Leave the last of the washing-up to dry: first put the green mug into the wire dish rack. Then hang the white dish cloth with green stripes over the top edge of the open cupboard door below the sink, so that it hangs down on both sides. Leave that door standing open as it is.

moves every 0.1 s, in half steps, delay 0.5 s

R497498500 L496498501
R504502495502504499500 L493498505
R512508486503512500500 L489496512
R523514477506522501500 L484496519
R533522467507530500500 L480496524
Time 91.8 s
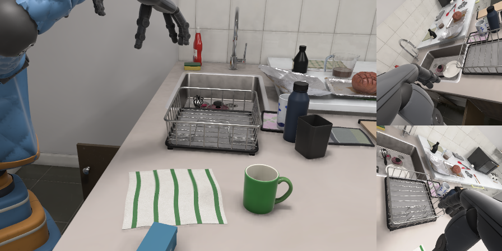C524 R479539474500600500579500561096t517487622i529606624m506607625r482607621e422519397 L414530544500600500421500439096t517513622i529394623m506393625r482393621e351489595

R540526462507534500500 L476496529
R541528461507536500500 L473496534
R540528462507536500500 L472496540
R538526461507536500500 L468494542
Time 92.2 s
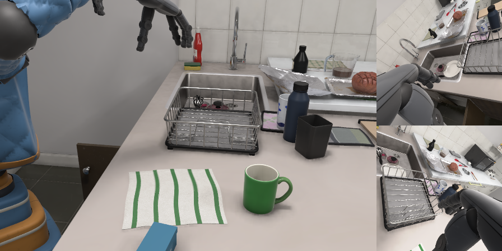C524 R482540472499600502583499556096t517487622i529606624m506607625r482607621e422521397 L413530546500600500421500439096t517513622i529394623m506393625r482393621e350489596

R540526460507536500500 L468494542
R540528462507536500500 L468494542
R538528464507536500500 L468494542
R537526462509536499500 L467496543
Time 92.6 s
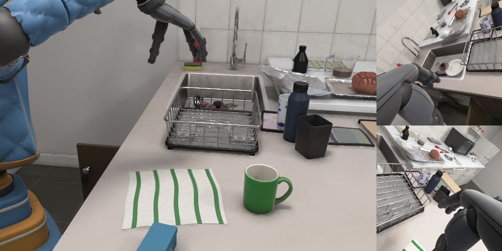C524 R491547464500600508594497533096t517487622i529606623m506607625r482607621e420523395 L408529553500600500421500439096t517513622i529394623m506393625r482393621e346490602

R535526463508536497500 L467496543
R535526466508536497500 L468494542e460510530
R533526467508536497500 L468494542
R532526465508536497500 L468496542
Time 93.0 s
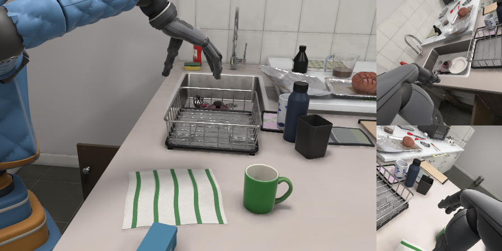C524 R499553457502599513600497509096t517487622i529606623m506607625r482607621e418522394 L403529561500600500421500439096t517513622i529394623m506393625r482393621e339492610

R532524465508536497500 L468496542
R531524468506536498500 L468494542
R528524470506536498500 L467494543
R526524472507536495500 L468496545
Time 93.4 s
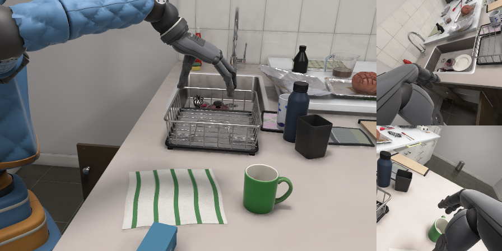C524 R509560448508598519598496478096t517487622i529606623m506607625r482607621e419522395 L395528571500600500421500439096t517513622i529394623m506393625r482393621e330495617

R524522471507536495500 L468496542
R522522472505536494500 L468494542
R519522475505536494500 L468494542e457518516
R517522476505536494500 L468496542
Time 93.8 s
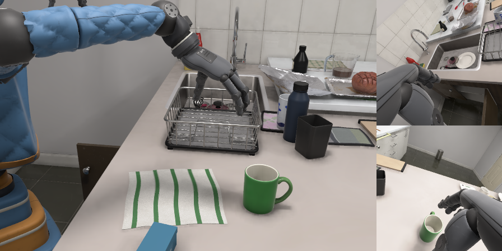C524 R517566441515597521588497452096t517487622i529606623m506607625r482607621e423524396 L389527580500600500421500439096t517513622i529394623m506393625r482393621e322498624

R518522477507536493500 L468496542
R521526478505536494500 L468494542
R524530478504536492500 L470494541
R524536478504536492500 L474496536
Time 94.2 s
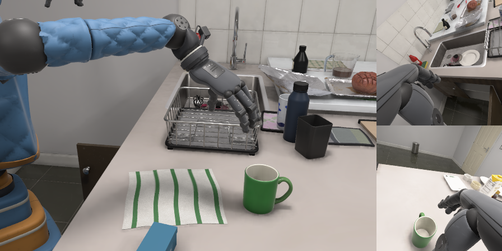C524 R523572435524595521571497430096t517487622i529606623m506607625r482607621e427527398 L383527590500600500421500439096t517513622i529394623m506393625r482393621e313503629

R528546480505532494500 L476498529
R533560484505530494500 L480498524
R529558492502522496500 L485496518
R521544502 L488496514
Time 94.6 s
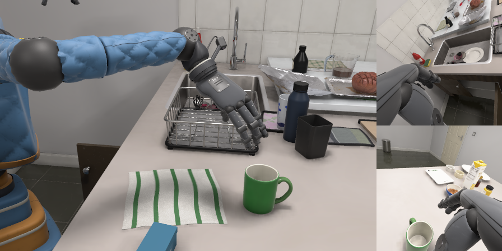C524 R528577430532593518552498415096t517487622i529606623m506607625r482607621e433535400 L377526598500600500421500439096t517513622i529394623m506393625r482393621e304508632

R511524505499502498500
R501508502 L492498503
hold
hold
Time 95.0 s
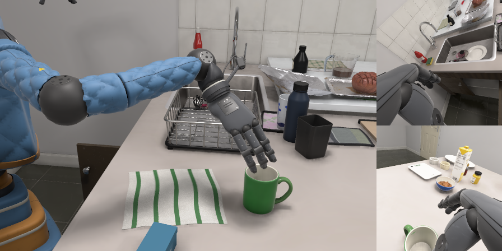C524 R536590425541590512527500404096t517487622i529606623m506607625r482607621e440554405 L373526605500600500421500439096t517513622i529394623m506393625r482393621e298512634

hold
hold
hold
R494492499 L496496501
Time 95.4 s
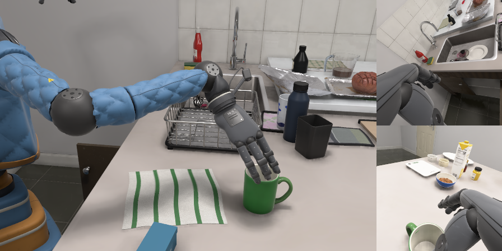C524 R539595426542590511525500403096t517487622i529606623m506607625r482607621e442561409 L372526606500600500421500439096t517513622i529394623m506393625r482393621e296513634

hold
R494494499 L494496499
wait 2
R501512502
R507530503
R510542503
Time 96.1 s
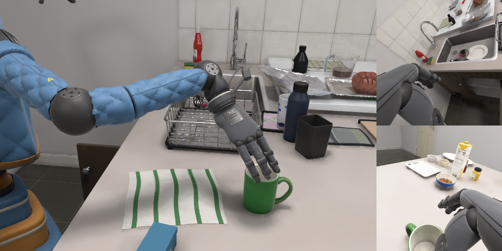C524 R539594426542590511525500403096t517487622i529606623m506607625r482607621e442561409 L371526606500600500421500439096t517513622i529394623m506393625r482393621e296513634

R510546503
R510548503
R508546504
R507536503
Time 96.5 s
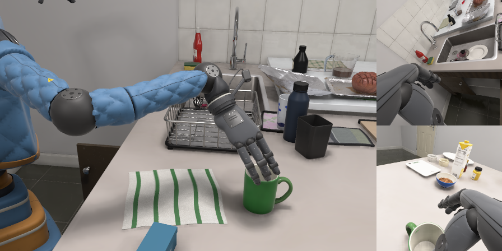C524 R539597426542590511525500403096t517487622i529606623m506607625r482607621e442561409 L371525606500600500421500439096t517513622i529394623m506393625r482393621e296513634

R506526501
R501514502
hold
hold
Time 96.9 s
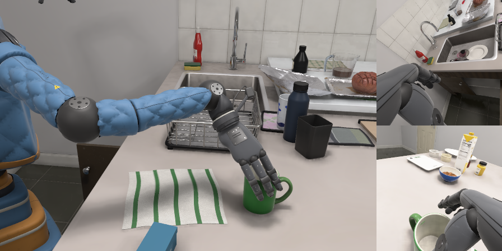C524 R542607426542590511525500403096t517487622i529606623m506607625r482607621e443567412 L371525606500600500421500439096t517513622i529394623m506393625r482393621e296513634

hold
Ri500496501m500495500r500495500
hold
Ri500496501m500495500r500495500
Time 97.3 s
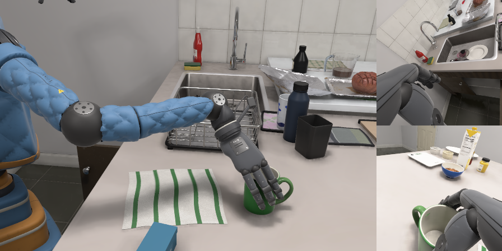C524 R543613427542590511525500403096t517486622i529606623m506607625r482607621e444570415 L371525606500600500421500439096t517513622i529394623m506393625r482393621e296513634

Ri499494500m500495500r500495500
Rm500495500r500495500
Ri500495500m500495500r500495500
Ri500495500m500495500r500495500
Ri499495500m500495500r500495500
Ri500495500m500495500r500495500
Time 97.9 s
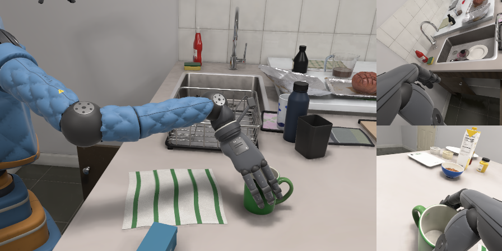C524 R543613427542590511525500403096t517486622i529602625m506602625r482602621e444570415 L371525606500600500421500439096t517513622i529394623m506393625r482393621e296513634

Ri500495500m500495500r500495500
Ri499495500m500495500r500495500
Ri500495500m500499500r500495500
Rt500502501i500499500r500495500
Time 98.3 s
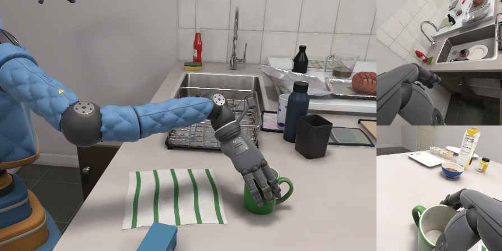C524 R543613427542590511525500403093t517486622i528595625m506596625r483596621e444570415 L371525606500600500421500439096t517513622i529394623m506393625r482393621e296513634

Rt500513504i500495501m500497500
Rt500525505i499489500m500493500
Rt500532505i499483499m500490499
Ri499482499m500489499r500495500
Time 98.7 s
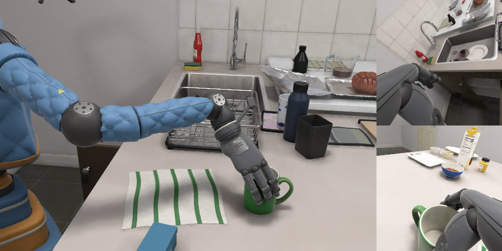C524 R543613427542590511525500403087t517486622i527589625m506591625r484589621e444570415 L371525606500600500421500439096t517513622i529394623m506393625r482393621e296513634

R498498497502500499500t500523503i499481499m500488499r500494500
hold
L497498500
hold
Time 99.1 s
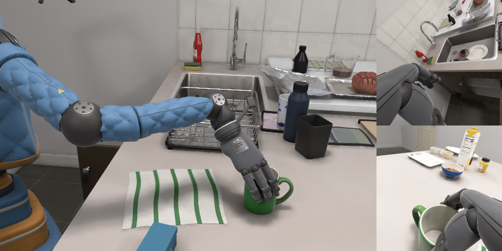C524 R543613427542590511525500403085t517488622i527589625m506591625r484585621e444570415 L371525606500600500421500439096t517513622i529394623m506393625r482393621e296513634

R498486501
R497464502
R497430507
R495402513499498498500
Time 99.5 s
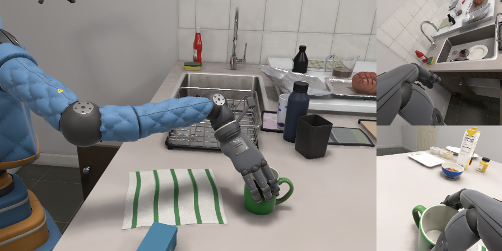C524 R543612427542590511525500403078t517496624i527588625m506591625r484585621e444570415 L371525606500600500421500439096t517513622i529394623m506393625r482393621e296513634

R492394527500494500500t501521503r500494499
R491398543500490500500
R489412561500486500500
R485430579500480500500e519490523
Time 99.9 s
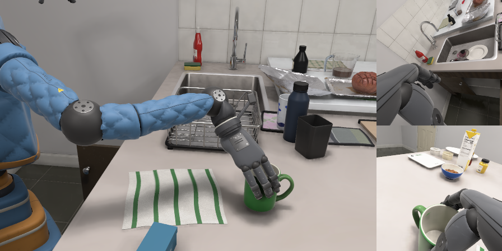C524 R543608427542590511525500403078t517495624i527588625m506591625r484585621e444569414 L372526606500600500421500439096t517513622i529394623m506393625r482393621e296513634

R484450592500476500500e517494525
R481468599500472500500e516508530
R482482603500470500500e516506530
R482490606502470499500e515502528
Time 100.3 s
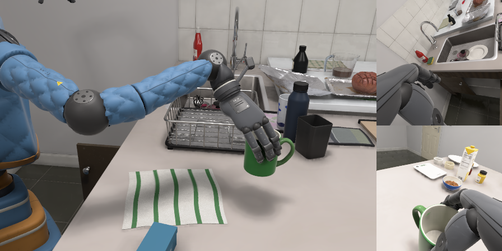C524 R542587435541590513530500405079t517495624i527588625m506591625r484584621e447564415 L371525606500600500421500439096t517513622i529394623m506393625r482393621e296513634

R482494606502470499500e517506535
R480496604500470500500
R480496604500470500500
R478496604500470500500t501521503r500494500
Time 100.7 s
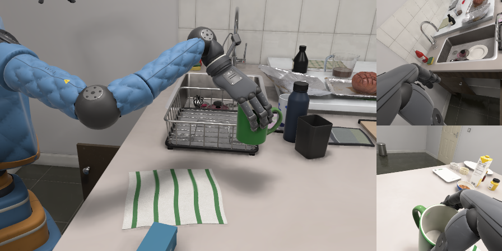C524 R540579452538590519545500411079t517494624i527588625m506591625r484584621e450563421 L371525606500600500421500439096t517513622i529394623m506393625r482393621e296513634

R478496604502468499500
R476496605502468499500
R475494603500468500500
R475496603500468500500
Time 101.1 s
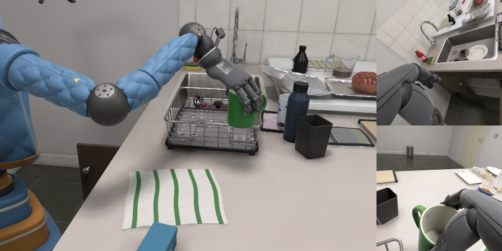C524 R536578479532590528566500425079t517494624i527588625m506591625r484584621e454564428 L371525606500600500421500439096t517513622i529394623m506393625r482393621e296513634

R476496602502468499500
R475500600502468499500
R477510592500470500500e505514555
R479526581500474500500
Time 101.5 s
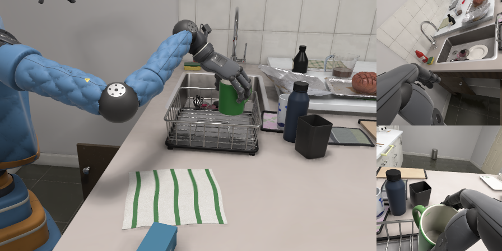C524 R531579502525590535582500443078t517495624i527588625m506591625r484584621e457566438 L371525606500600500421500439096t517513622i529394623m506393625r482393621e296513634

R482542561502480499500
R489556540502486499500
R493564522t500519503
R496564508500498500500
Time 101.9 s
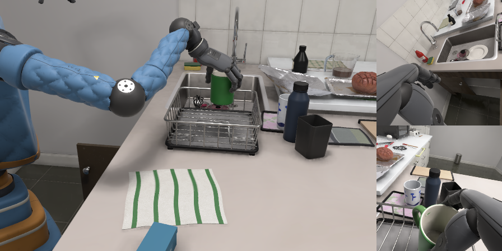C524 R526580525516590540593500464078t517495624i527588625m506591625r484584621e460568449 L371525607500600500421500439096t517513622i529394623m506393625r482393621e296513634

R496556501
R496544498
R497528500
hold
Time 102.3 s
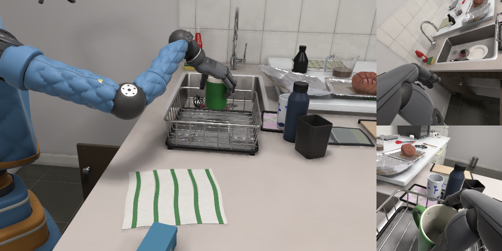C524 R523591537510590542597500478078t517495624i527588625m506591625r484584621e459572456 L371526607500600500421500439096t517513622i529394623m506393625r482393621e296513634

hold
hold
hold
R498496497
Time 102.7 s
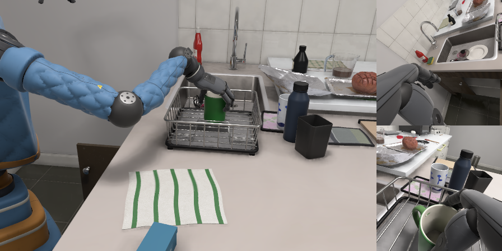C524 R523603538510590542598500478080t517493624i527588625m506591625r484584621e457577455 L371525607500600500421500439096t517513622i529394623m506393625r482393621e296513634

R499500498
R499504498
R497506500t501520503r500495500
R496508498
R496508498
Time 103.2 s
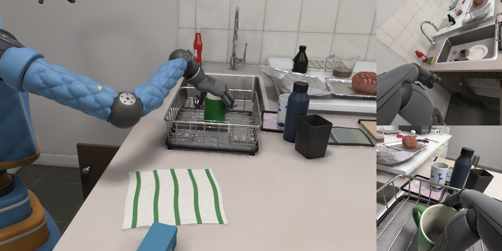C524 R523604538510590542598500478080t517493624i527588625m506591625r484584621e457578455 L371525607500600500421500439096t517513622i529394623m506393625r482393621e296513634

R499506498
R499506498
R499496498
hold
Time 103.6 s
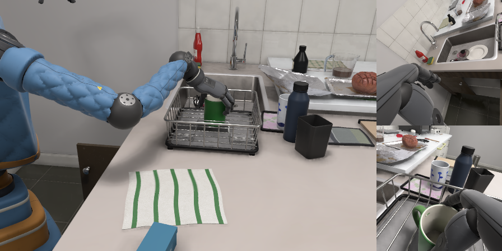C524 R523605538510590542598500478079t517493624i527588625m506591625r484584621e457579455 L371526607500600500421500439096t517513622i529394623m506393625r482393621e296513634

hold
hold
hold
hold
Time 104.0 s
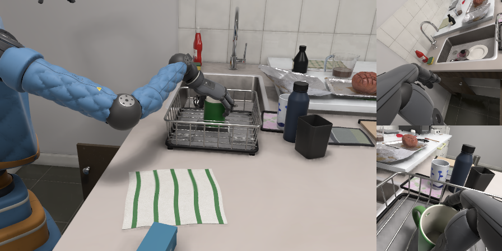C524 R523607538510590542598499478077t518495624i527587625m506590625r484584621e456579455 L371525607500600500421500439096t517513622i529394623m506393625r482393621e296513634

Rt499516502i499484499m500491499r500496500
Rt500507501i500493500m500496500r500498500
Rt500499500i500501500m500501500r500501500
Rt501498500
Rt501498500i500502500m500502500r500502500
Ri500502500m500502500r500502500
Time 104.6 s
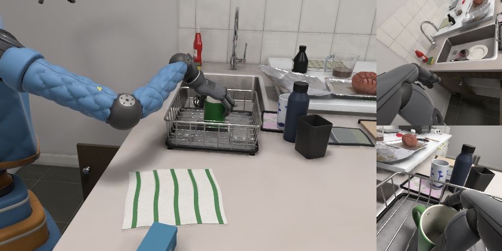C524 R523607538510590542598499478077t518495624i527587625m506590625r484584621e456579455 L371526607500600500421500439096t517513622i529394623m506393625r482393621e296513634

Rt500499500i500503500m500504500r500504500
R497498500t500497499i501515499m500513499r499515500
Rt499497499i502517498m500514500r498518500
Rt499497499i501514497m500510500
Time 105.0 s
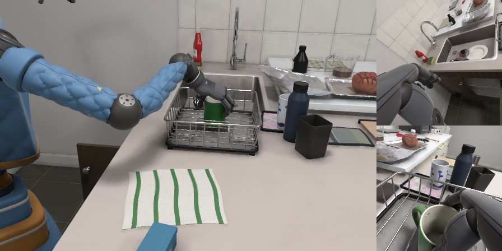C524 R523607538510590542598500478083t517491623i527589625m506592625r484585621e456579455 L371525607500600500421500439096t517513622i529394623m506393625r482393621e296513634

Rt499499500i500503499r499508499
Ri500499501
R499496498
R498480497
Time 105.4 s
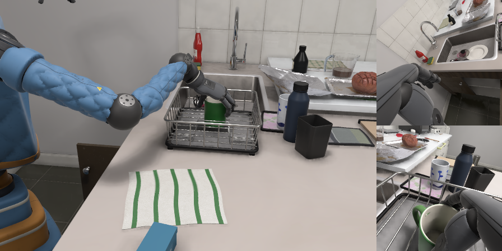C524 R523607538510590542598500478096t517488622i529601625m506601625r483595622e456579455 L371525607500600500421500439096t517513622i529394623m506393625r482393621e296513634

R495456493i500499500
R495432489500498500500
R495416489
R496410488
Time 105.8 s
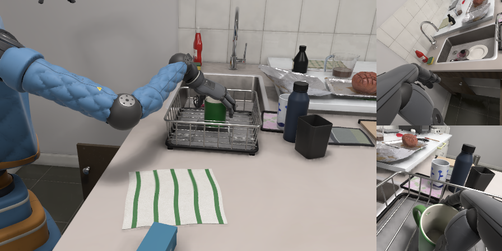C524 R523607538510590542598500478096t517487622i529607623m506607625r482606621e456579455 L371526607500600500421500439096t517513622i529394623m506393625r482393621e296513634

R494412487501500502500
R495426489
R497444492
R498466494
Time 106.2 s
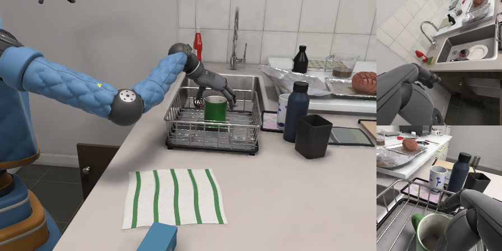C524 R522599537509590542598500478096t517487622i529603625m506607625r482607621e458576454 L371526607500600500421500439096t517513622i529394623m506393625r482393621e296513634

hold
hold
R497498500
hold
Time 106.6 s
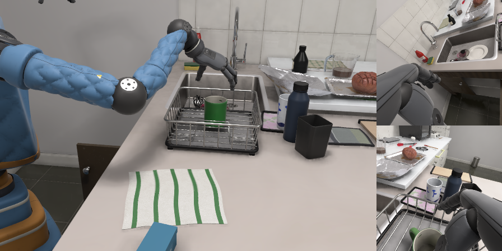C524 R521581535509590542598501479096t517487622i529601625m506607625r482607621e460568454 L371525607500600500421500439096t517513622i529394623m506393625r482393621e296513634

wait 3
R499498498
Rt500506502i500501500m500499500r500499500
R494504485497502500500t500513502i500495500m500493500r501493500
R486510466494506502500t500517502i499490500m500488500r501488500
R477516443488512504500t500513500i499490499r501488500e494508470
R469522424483516504500t500509499i499491499m500489499r501488500e492508461
R463524413483518507500t500503500i500497500m500489500r501490500
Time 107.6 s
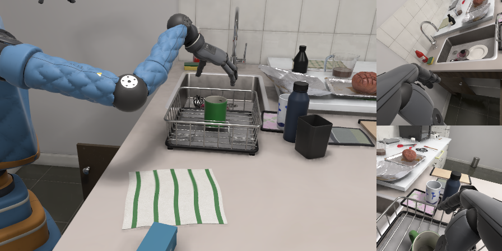C524 R521577534509590542598501479096t517487622i529601625m506607625r482607621e461567454 L371526607500600500421500439096t517513622i529394623m506393625r482393621e296513634

R458522409481516508500t500504500i500498500m500495500r500495500
R452516411483514507500t500508500i500496500m500501500r500496500e486482439
R448516412483514507500t500502500i500497500m500497500r500498500e483474434
R445512411486514508500t500503500i500498500
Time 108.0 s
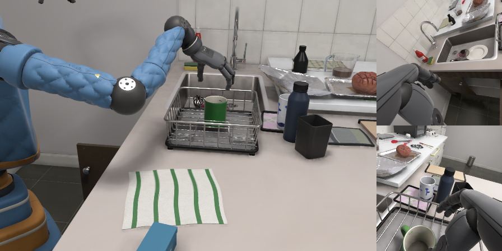C524 R519580527510592537597501474075t517503624i528592625m506597625r483596621e460567450 L371525607500600500421500439096t517513622i529394623m506393625r482393621e296513634

R442510414486514508500t500497500
R439506416487512506500
R437504417489510508500
R435504418490510507500
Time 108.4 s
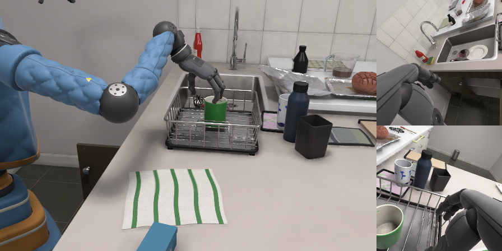C524 R510585508509597524593501462062t517509624i527587625m506589625r484587621e457566436 L371525607500600500421500439096t517513622i529394623m506393625r482393621e296513634

R435506418490510507500
R438514422490508507500
R441526427492508506500
R447542435493508505500
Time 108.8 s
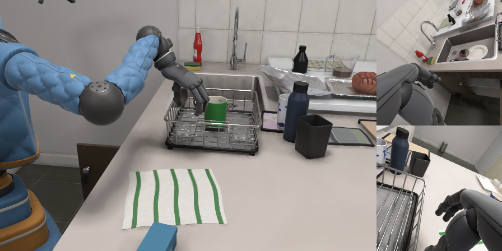C524 R498588489507599514588500453059t517510624i527585625m506585625r484585621e451561421 L371526607500600500421500439096t517513622i529394623m506393625r482393621e296513634

R453552443493506505500
R461562452495504503500
R470570460498504504500
R476576470
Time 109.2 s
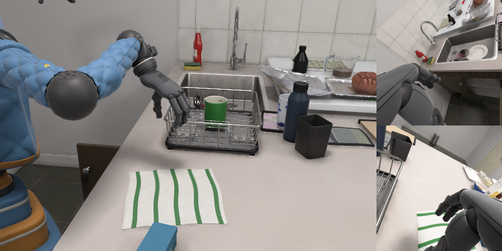C524 R485591471503600506585500447060t517509624i527585625m506585625r484585621e441551406 L371525606500600500421500439096t517513622i529394623m506393625r482393621e296513634

R485576479
R490562485
R491546491
R495524496
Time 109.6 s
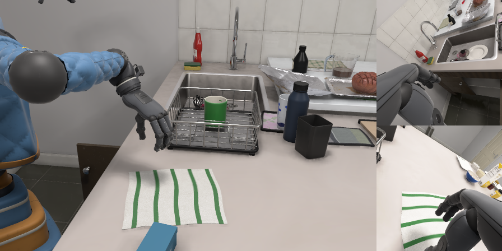C524 R475600460501600502582500443060t517509624i527585625m506585625r484585621e431540398 L371525606500600500421500439096t517513622i529394623m506393625r482393621e296513634

R496506498
hold
hold
R497512502497500500500
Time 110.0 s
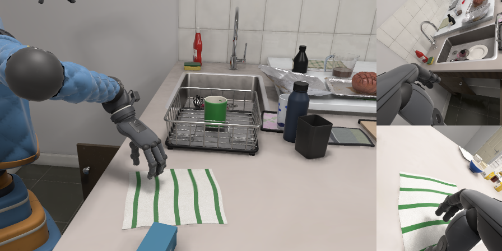C524 R471619453499600501581501442060t517509624i527585625m506585625r484585621e431539398 L371526606500600500421500439096t517513622i529394623m506393625r482393621e296513634

R495524503497502500500
R495524503
R496514501
R496512501
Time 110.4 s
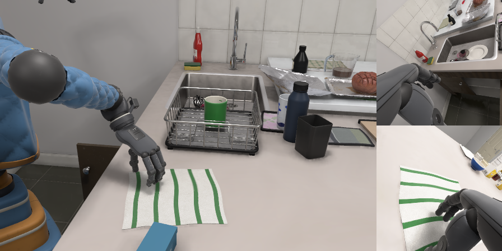C524 R470622453500600501581501442060t517509624i527585625m506585625r484585621e432540398 L371525606500600500421500439096t517513622i529394623m506393625r482393621e296513634

hold
hold
R496510501
R496508501i500499500
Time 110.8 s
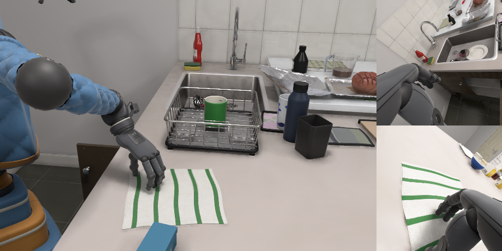C524 R470626453500600500581499441060t516509624i527585625m506585624r484585621e433544399 L371525607500600500421500439096t517513622i529394623m506393625r482393621e296513634

R496504501t501500500
hold
R496502501
hold
R497502500m500500501
hold
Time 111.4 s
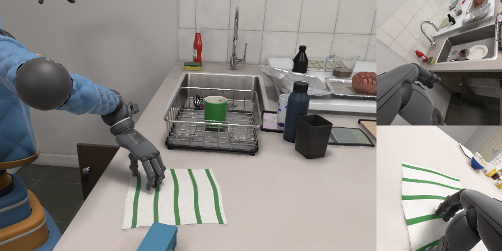C524 R470626453500600500581500441060t516509623i527585625m506585624r484585621e434544399 L371526607500600500421500439096t517513622i529394623m506393625r482393621e296513634

hold
hold
hold
R497504500
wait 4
Ri500501500
hold
Rt500500501
hold
hold
hold
Rt500501500i500498500m500499500r500496500
R497502500t500505499i500496500m500498500r501494500
Rt500509499i500493500m500497500
Rt500510499m500496500r500496500
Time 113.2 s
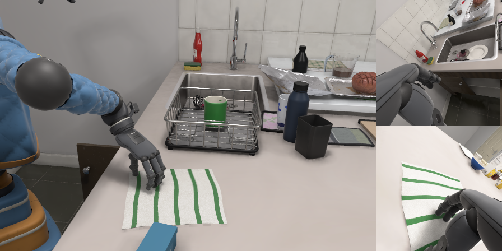C524 R470626453500600500581499441060t517508624i527585625m506585625r484585621e433544399 L371525607500600500421500439096t517513622i529394623m506393625r482393621e296513634

R496504501t500506500i500495500m500495500r500495500
Ri500496500m500495500r501494500
Rt500501500m500495500r500495500
Rr500496500
Ri500498500m500497500r500497500
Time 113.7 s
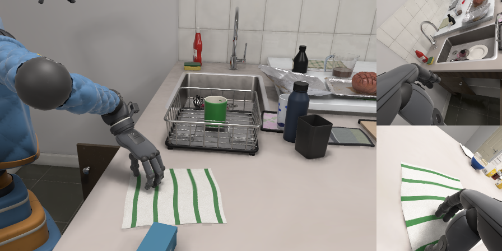C524 R470626453500600500581500441052t517514624i527580625m506583624r484580621e433544399 L371526607500600500421500439096t517513622i529394623m506393625r482393621e296513634

Rr500497500
Rt500499500
Ri500498500
Rr500499500
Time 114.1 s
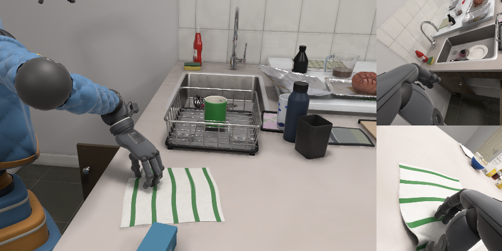C524 R470626454500600500581500441043t517518623i526577625m506578624r485574621e433544399 L371525607500600500421500439096t517513622i529394623m506393625r482393621e296513634

hold
hold
Rm500499500
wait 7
Rt501503500i500497500m500499500
Rt501513499i499492499m500496500
Rt502523495i499486497m500493498r500499500
Rt502528492i499483496m500491498r500498500
Rt502522493i499486497m500491498r500495500
R499500498i499491498m500492499r501494500
Ri499493499m500494500r501494500
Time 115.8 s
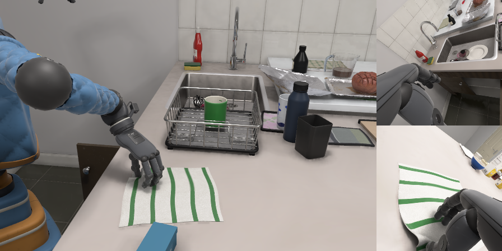C524 R470626454500600500581500441041t516517623i526576625m506575624r485570621e433544399 L371525607500600500421500439096t517513622i529394623m506393625r482393621e296513634

Rt501508498i499492498m500494500r500495500
R497500500t501510497i499491498r500496500
R498492501t501511496i499490497m500494499r500496500
R497472507t501512495i499489496m500493498r500496500
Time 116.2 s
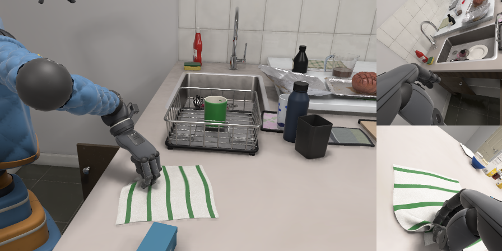C524 R470626454500600500581500441002t518544617i525559621m506565622r486567621e434544399 L371526607500600500421500439096t517513622i529394623m506393625r482393621e296513634

R496446512t502513495i499487496m500493498r500496500
R493424517m500493498r500497500
R493414522500498503500t502514494i499487495m500493498r500498500
R494412529500494503500t502516494i499486495m500492498r500498500
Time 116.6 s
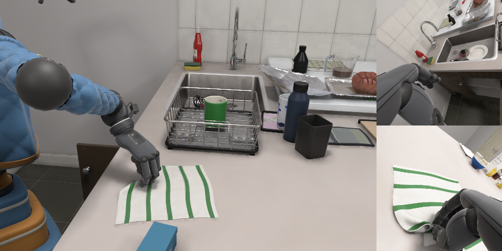C524 R470626453500600500581500441000t518544619i525558623m506561623r486561621e433544399 L371525607500600500421500439096t517513622i529394623m506393625r482393621e296513634

R494412536500490500500t502516493m500492497r500498500
R491414546500484500500i499485495r500498500
R490418551501478502500t502517492i499484494m500491496r500498500
R489430554501474502500t502518492r500498500
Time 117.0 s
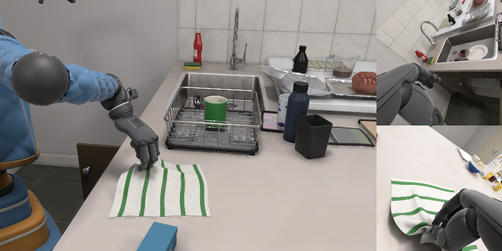C524 R469614457500600500581500441000t518543620i524558624m506559624r487556621e432542399 L371525606500600500421500439096t517513622i529394623m506393625r482393621e296513634

R489440554501474502500
R490452551501476502500e540528540
R491464543500478500500i499484493r500499500e533506536
R492470537500480500500e525492529
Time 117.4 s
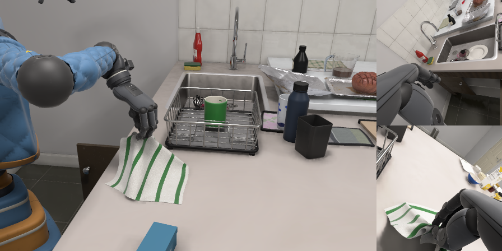C524 R468595466499600500586501449000t518543620i524558624m506558624r487554621e434543400 L371525606500600500421500439096t517513622i529394623m506393625r482393621e296513634

R494472536500480500500e522488528
R491464546501474502500e526490538
R488456560501466502500e533492547
R487450568501462502500e535484556
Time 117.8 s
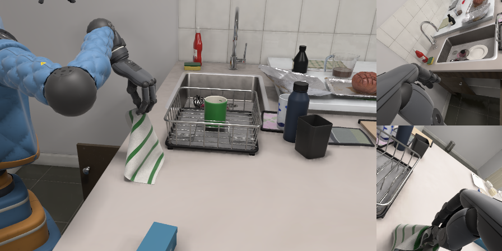C524 R466584476498600501593502464000t518543621i524558625m506557624r487552621e442550407 L371525607500600500421500439096t517513622i529394623m506393625r482393621e296513634

R486448571501462502500e531472551
R487450568501464502500e526464550
R488452562501466502500e519462545
R490460551500472500500e515470536
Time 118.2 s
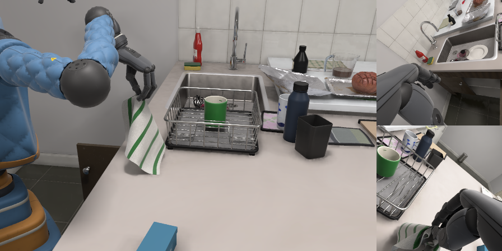C524 R464576487497600500599503484000t518543621i524557625m506557624r487551621e447548414 L371525606500600500421500439096t517513622i529394623m506393625r482393621e296513634

R491472536502480499500e510482528
R494484519503488500500e505494514
hold
hold
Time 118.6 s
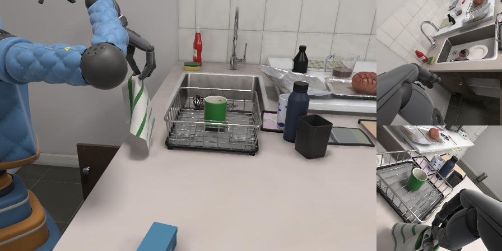C524 R462567500496600499599504509000t518543621i524557624m506557624r487551621e454543425 L371526607500600500421500439096t517513622i529394623m506393625r482393621e296513634

R499498498
hold
hold
R499498498
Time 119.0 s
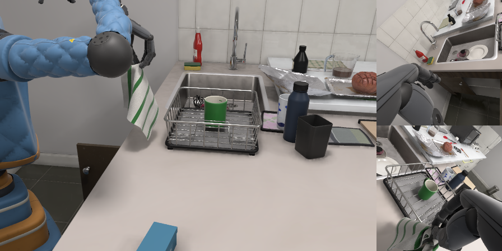C524 R461561509496600498597504526000t518543621i524557624m506557624r487551621e457538431 L371526607500600500421500439096t517513622i529394623m506393625r482393621e296513634

hold
R499498498
hold
hold
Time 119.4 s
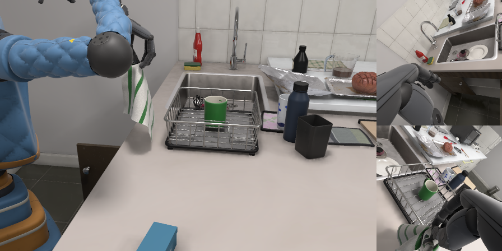C524 R461561509496600499597504525000t518543621i524557624m506557624r487551621e456538431 L371525607500600500421500439096t517513622i529394623m506393625r482393621e296513634

hold
hold
hold
hold
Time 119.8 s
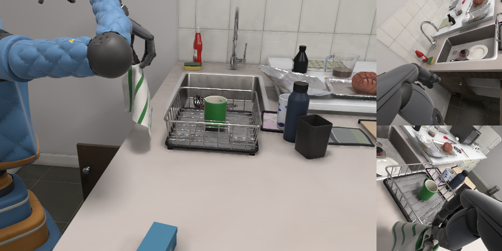C524 R461561509496600499597504525000t518543621i524557624m506557624r487551621e456538431 L371525607500600500421500439096t517513622i529394623m506393625r482393621e296513634

hold
hold
hold
hold
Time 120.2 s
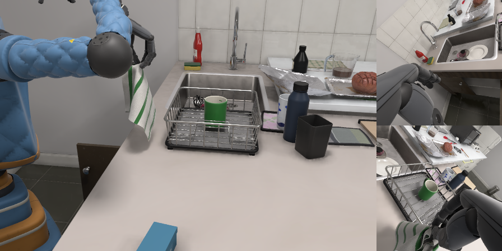C524 R461561509496600499597504525000t518543621i524557624m506557624r487551621e456538431 L371526607500600500421500439096t517513622i529394623m506393625r482393621e296513634

hold
hold
hold
hold
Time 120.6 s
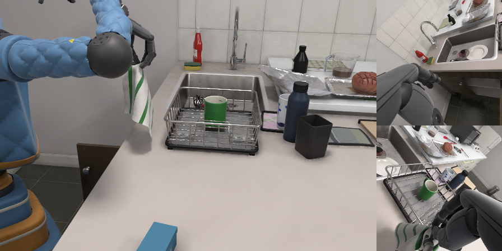C524 R461561509496600499597504525000t518543621i524557624m506557624r487551621e456538431 L371526607500600500421500439096t517513622i529394623m506393625r482393621e296513634

hold
hold
hold
hold
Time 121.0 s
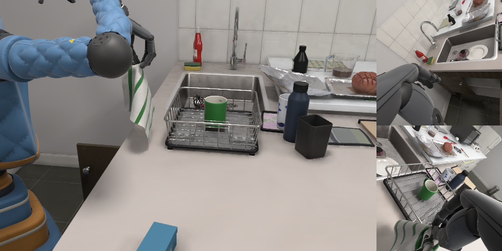C524 R461561509496600499597504525000t518543621i524557624m506557624r487551621e456538431 L371525607500600500421500439096t517513622i529394623m506393625r482393621e296513634

hold
hold
hold
hold
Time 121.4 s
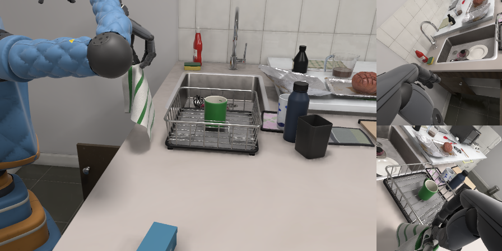C524 R461561509496600499597504525000t518543621i524557624m506557624r487551621e456538431 L371525607500600500421500439096t517513622i529394623m506393625r482393621e296513634

hold
hold
hold
hold
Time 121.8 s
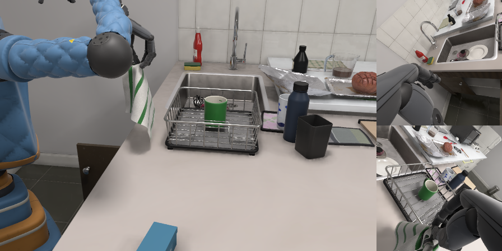C524 R461561509496600499597504525000t518543621i524557624m506557624r487551621e456538431 L371525607500600500421500439096t517513622i529394623m506393625r482393621e296513634

hold
hold
hold
hold
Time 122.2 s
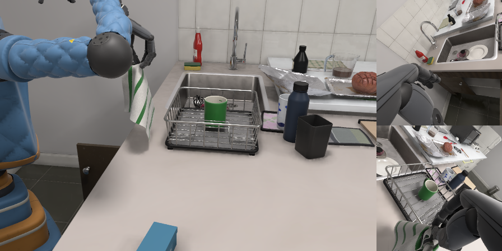C524 R461561509496600499597504525000t518543621i524557624m506557624r487551621e456538431 L371526607500600500421500439096t517513622i529394623m506393625r482393621e296513634

hold
hold
hold
hold
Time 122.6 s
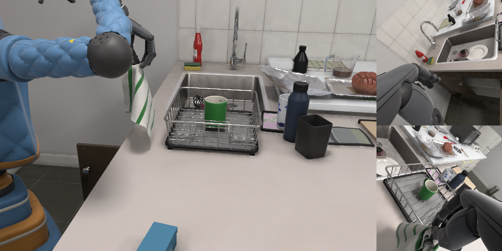C524 R461561509496600499597504525000t518543621i524557624m506557624r487551621e456538431 L371526607500600500421500439096t517513622i529394623m506393625r482393621e296513634

hold
hold
hold
hold
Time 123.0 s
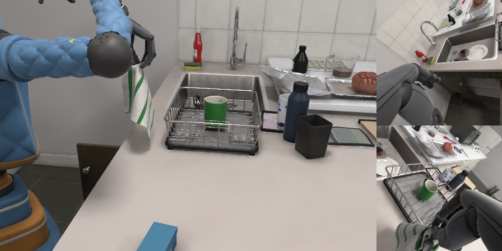C524 R461561509496600499597504525000t518543621i524557624m506557624r487551621e456538431 L371526607500600500421500439096t517513622i529394623m506393625r482393621e296513634

hold
hold
hold
hold
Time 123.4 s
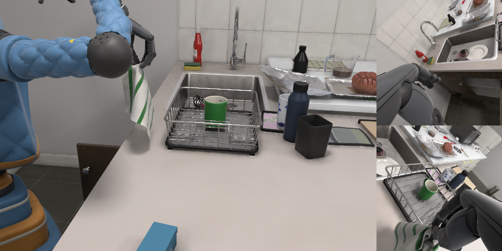C524 R461561509496600499597504525000t518543621i524557624m506557624r487551621e456538431 L371526607500600500421500439096t517513622i529394623m506393625r482393621e296513634

hold
hold
hold
hold
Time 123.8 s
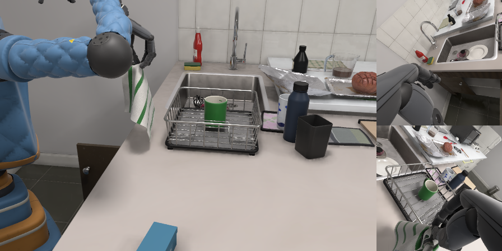C524 R461561509496600499597504525000t518543621i524557624m506557624r487551621e456538431 L371526607500600500421500439096t517513622i529394623m506393625r482393621e296513634

hold
hold
hold
R489508520500496500500
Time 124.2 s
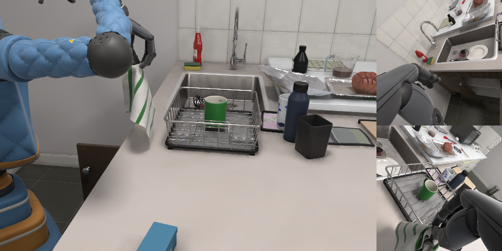C524 R461561509496600499597504525000t518543621i524557624m506557624r487551621e456538431 L371526607500600500421500439096t517513622i529394623m506393625r482393621e296513634

R482518544500490500500e512488538
R472530568498486501500e519488558
R465536583500484500500e522500577
R463542590500482500500e521506588
R462540593500480500500
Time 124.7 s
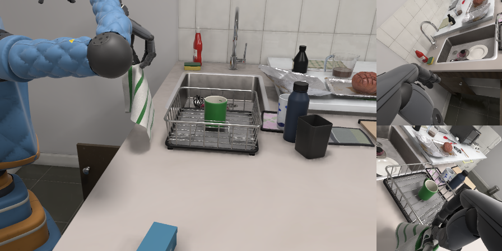C524 R461561509496600499597504526000t518543621i524557624m506557624r487551621e456538431 L371525607500600500421500439096t517513622i529394623m506393625r482393621e296513634

R462540593502480499500
R464542591502482499500
R464542591500482500500
R464542591500480500500
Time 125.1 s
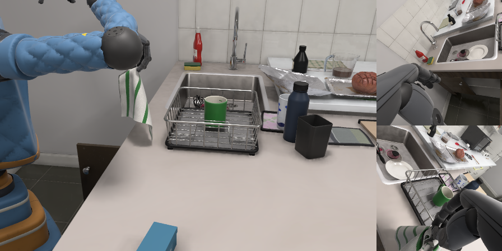C524 R455569525496600498593505536000t518543621i524557624m506557624r487551621e460537443 L371525607500600500421500439096t517513622i529394623m506393625r482393621e296513634

R462542593503480500500
R462542593503482500500
R464542591502482499500
R464540591502480499500m500492497
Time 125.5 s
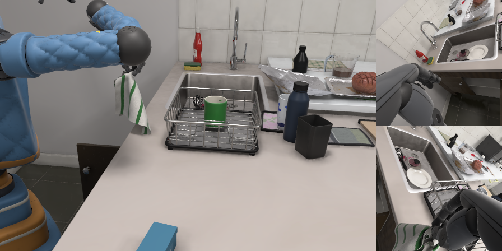C524 R448578546496600496587505549000t518543621i524557624m506557624r487551621e463539463 L371526607500600500421500439096t517513622i529394623m506393625r482393621e296513634

R464540591501480502500
R466540590501482502500
R466542590503482500500t502519491i499483493m500492496
R467542592503480500500
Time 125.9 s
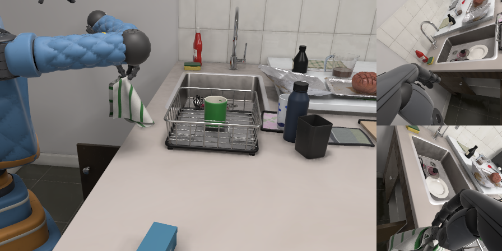C524 R440588567496600496579506561000t518543621i524557625m506557624r487551621e461544482 L371526607500600500421500439096t517513622i529394623m506393625r482393621e296513634

R466542590502480499500
R467542589502480499500
R467550582503480500500m500492496e444542559
R472562571503478500500e446552548
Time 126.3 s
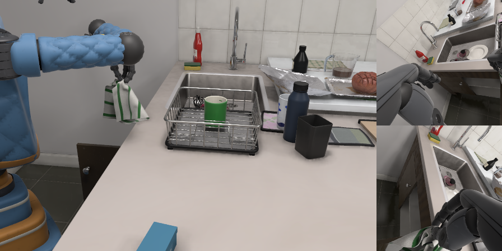C524 R433597585496600495571507570000t519543621i524557624m506556624r487551621e454549499 L371526607500600500421500439096t517513622i529394623m506393625r482393621e296513634

R476574553503474500500
R483580534502472499500
R488586514500474500500
R494588499501474502500
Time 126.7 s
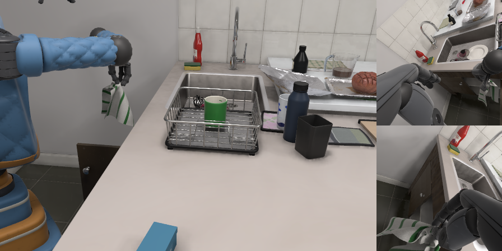C524 R425607605497600494559507580000t519543621i524557625m506556624r487551621e443554515 L371526607500600500421500439096t517513622i529394623m506393625r482393621e296513634

R499588488503476500500
R501586480502476499500r500499500
R499582474500478500500
R497576465501480502500
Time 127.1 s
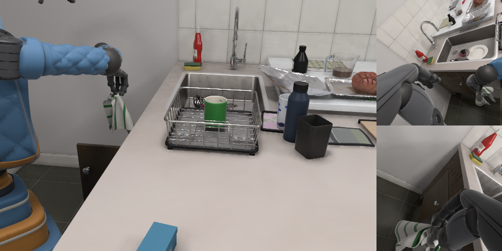C524 R419625618498600493541507591000t519543621i524557625m506556624r487551621e433564523 L371526607500600500421500439096t517513622i529394623m506393625r482393621e296513634

R494560450501484502500e514546461
R494540436500488500500e528538449
R493520427500494500500e540522445
R490508424e545514442
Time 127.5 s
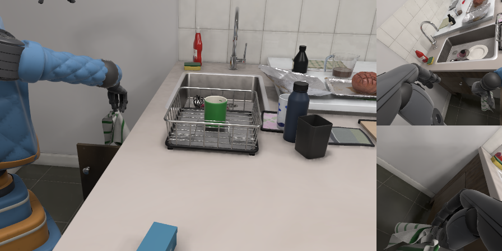C524 R418645616499600493523507597000t519543621i524557625m506556624r487551621e430574522 L371526607500600500421500439096t517513622i529394623m506393625r482393621e296513634

R489504422
R490506424
R492518430
R492530437
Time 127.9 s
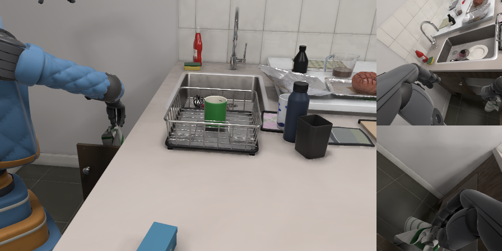C524 R417657605500600493512507599000t519543621i524557625m506556624r487550621e434583514 L371526607500600500421500439096t517513622i529394623m506393625r482393621e296513634

R494540446
R495546455
R496552466
R497554478
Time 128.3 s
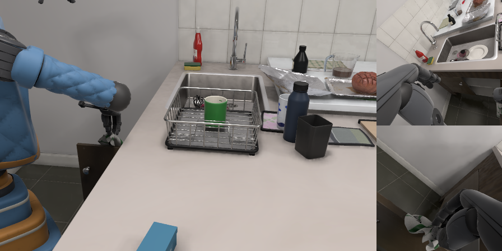C524 R415658591499600493512507599000t519543621i524557625m506556624r487550621e443585501 L371526607500600500421500439096t517513622i529394623m506393625r482393621e296513634

R499552488
R499550498
R500544503
R500536503
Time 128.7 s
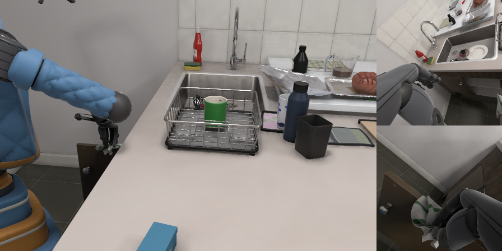C524 R414669578499600493512507599000t519543621i524557625m506556624r487550621e444591492 L371526607500600500421500439096t517513622i529394623m506393625r482393621e296513634

R500520500
hold
hold
hold
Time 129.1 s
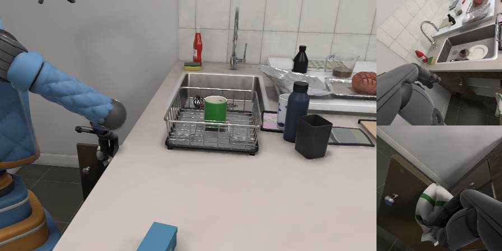C524 R414681576499600493512507599000t519543621i524557625m506556624r487550621e440596491 L371526607500600500421500439096t517513622i529394623m506393625r482393621e296513634

hold
R500496497
hold
hold
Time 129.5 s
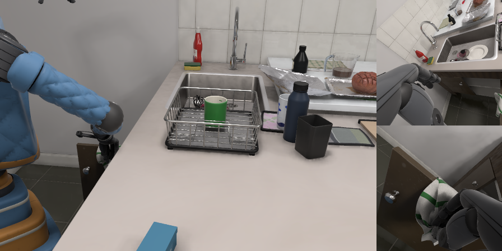C524 R414685577499600493512507599000t519543621i524557625m506556624r487550621e438599492 L371526607500600500421500439096t517513622i529394623m506393625r482393621e296513634

hold
hold
hold
hold
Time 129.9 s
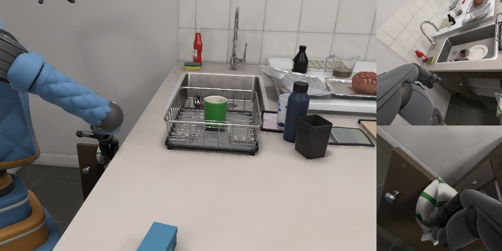C524 R414684577499600493512507599000t519543621i524557625m506556624r487550621e438598492 L371526607500600500421500439096t517513622i529394623m506393625r482393621e296513634

hold
Rt501517492i499485494m500493497r500501500
Rt500505498i500495497m500501499r499508501
Rt499487502i501509500m500512500r499516500
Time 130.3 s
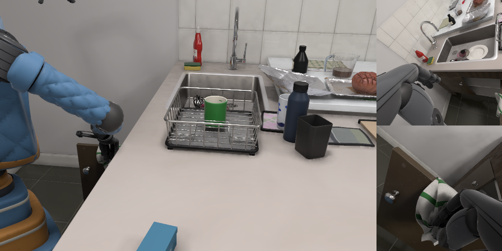C524 R414684577499600493512507599000t519543621i524557625m506556624r487550621e438598492 L371526607500600500421500439096t517513622i529394623m506393625r482393621e296513634

Rt498478503i501515500r498520501
Rt499477503i502517501m500514501r499513500
Rt499486501i501509500r499509499
Rt500495500
hold
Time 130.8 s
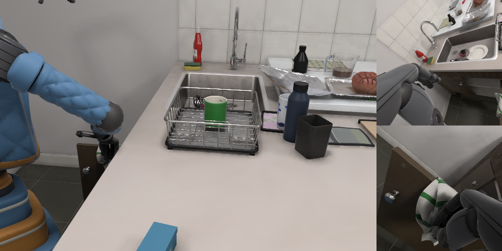C524 R414684577499600493512507599000t518543621i524558625m506556624r487552621e438598492 L371526607500600500421500439096t517513622i529394623m506393625r482393621e296513634

Rr500501500
hold
R498492490
R496482471
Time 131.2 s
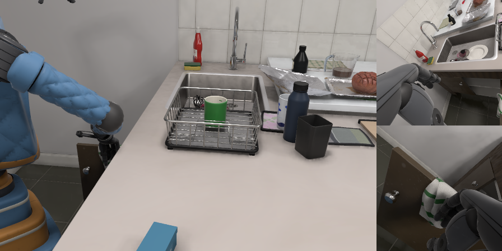C524 R414684577499600493512507599032t517522624i526572625m506570624r485570622e438598492 L371526607500600500421500439096t517513622i529394623m506393625r482393621e296513634

R496470456
R495462447
R495454447
R496440456
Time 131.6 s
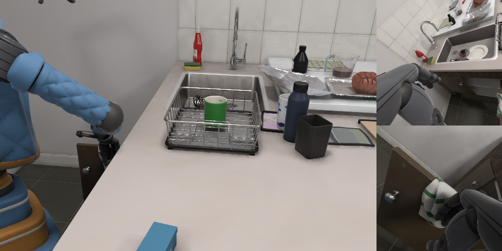C524 R414684577499600493512507599037t517520623i526573624m506573625r485573621e438598492 L371526607500600500421500439096t517513622i529394623m506393625r482393621e296513634

R496426471
R497416485
R499418496
R499434498
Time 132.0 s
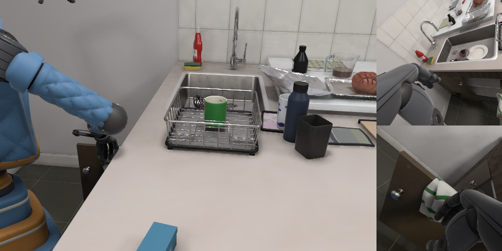C524 R413679569499600493512507599037t517520623i526573624m506573625r485573621e443597484 L371526607500600500421500439096t517513622i529394623m506393625r482393621e296513634

R499456498
hold
R500494500
hold
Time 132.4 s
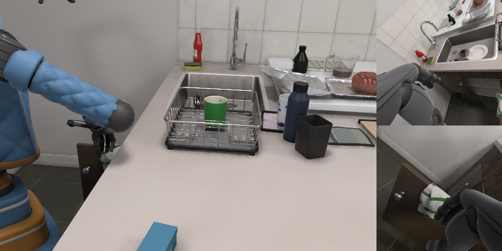C524 R412664562499600493512507599037t517520623i526573624m506573625r485573621e449591477 L371526607500600500421500439096t517513622i529394623m506393625r482393621e296513634

hold
hold
hold
hold
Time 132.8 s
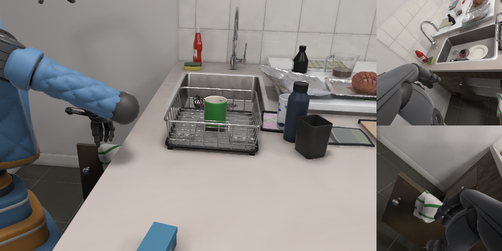C524 R412654562499600493512507599037t517520623i526573624m506573625r485573621e452586477 L371526607500600500421500439096t517513622i529394623m506393625r482393621e296513634

hold
hold
hold
hold
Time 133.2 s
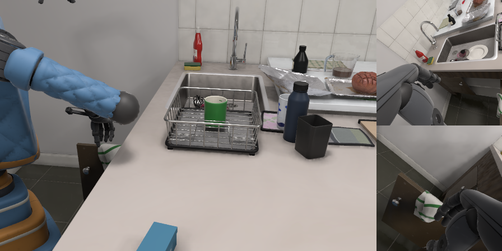C524 R412654562499600493512507599037t517520623i526573624m506573625r485573621e452586478 L371526607500600500421500439096t517513622i529394623m506393625r482393621e296513634

hold
hold
hold
hold
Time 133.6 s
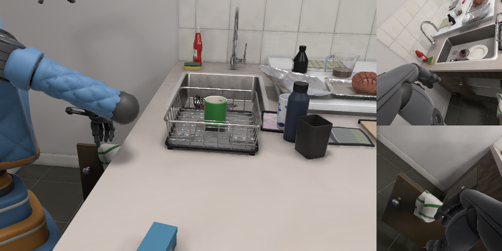C524 R412654562499600493512507599037t517520623i526573624m506573625r485573621e452586478 L371526607500600500421500439096t517513622i529394623m506393625r482393621e296513634

done
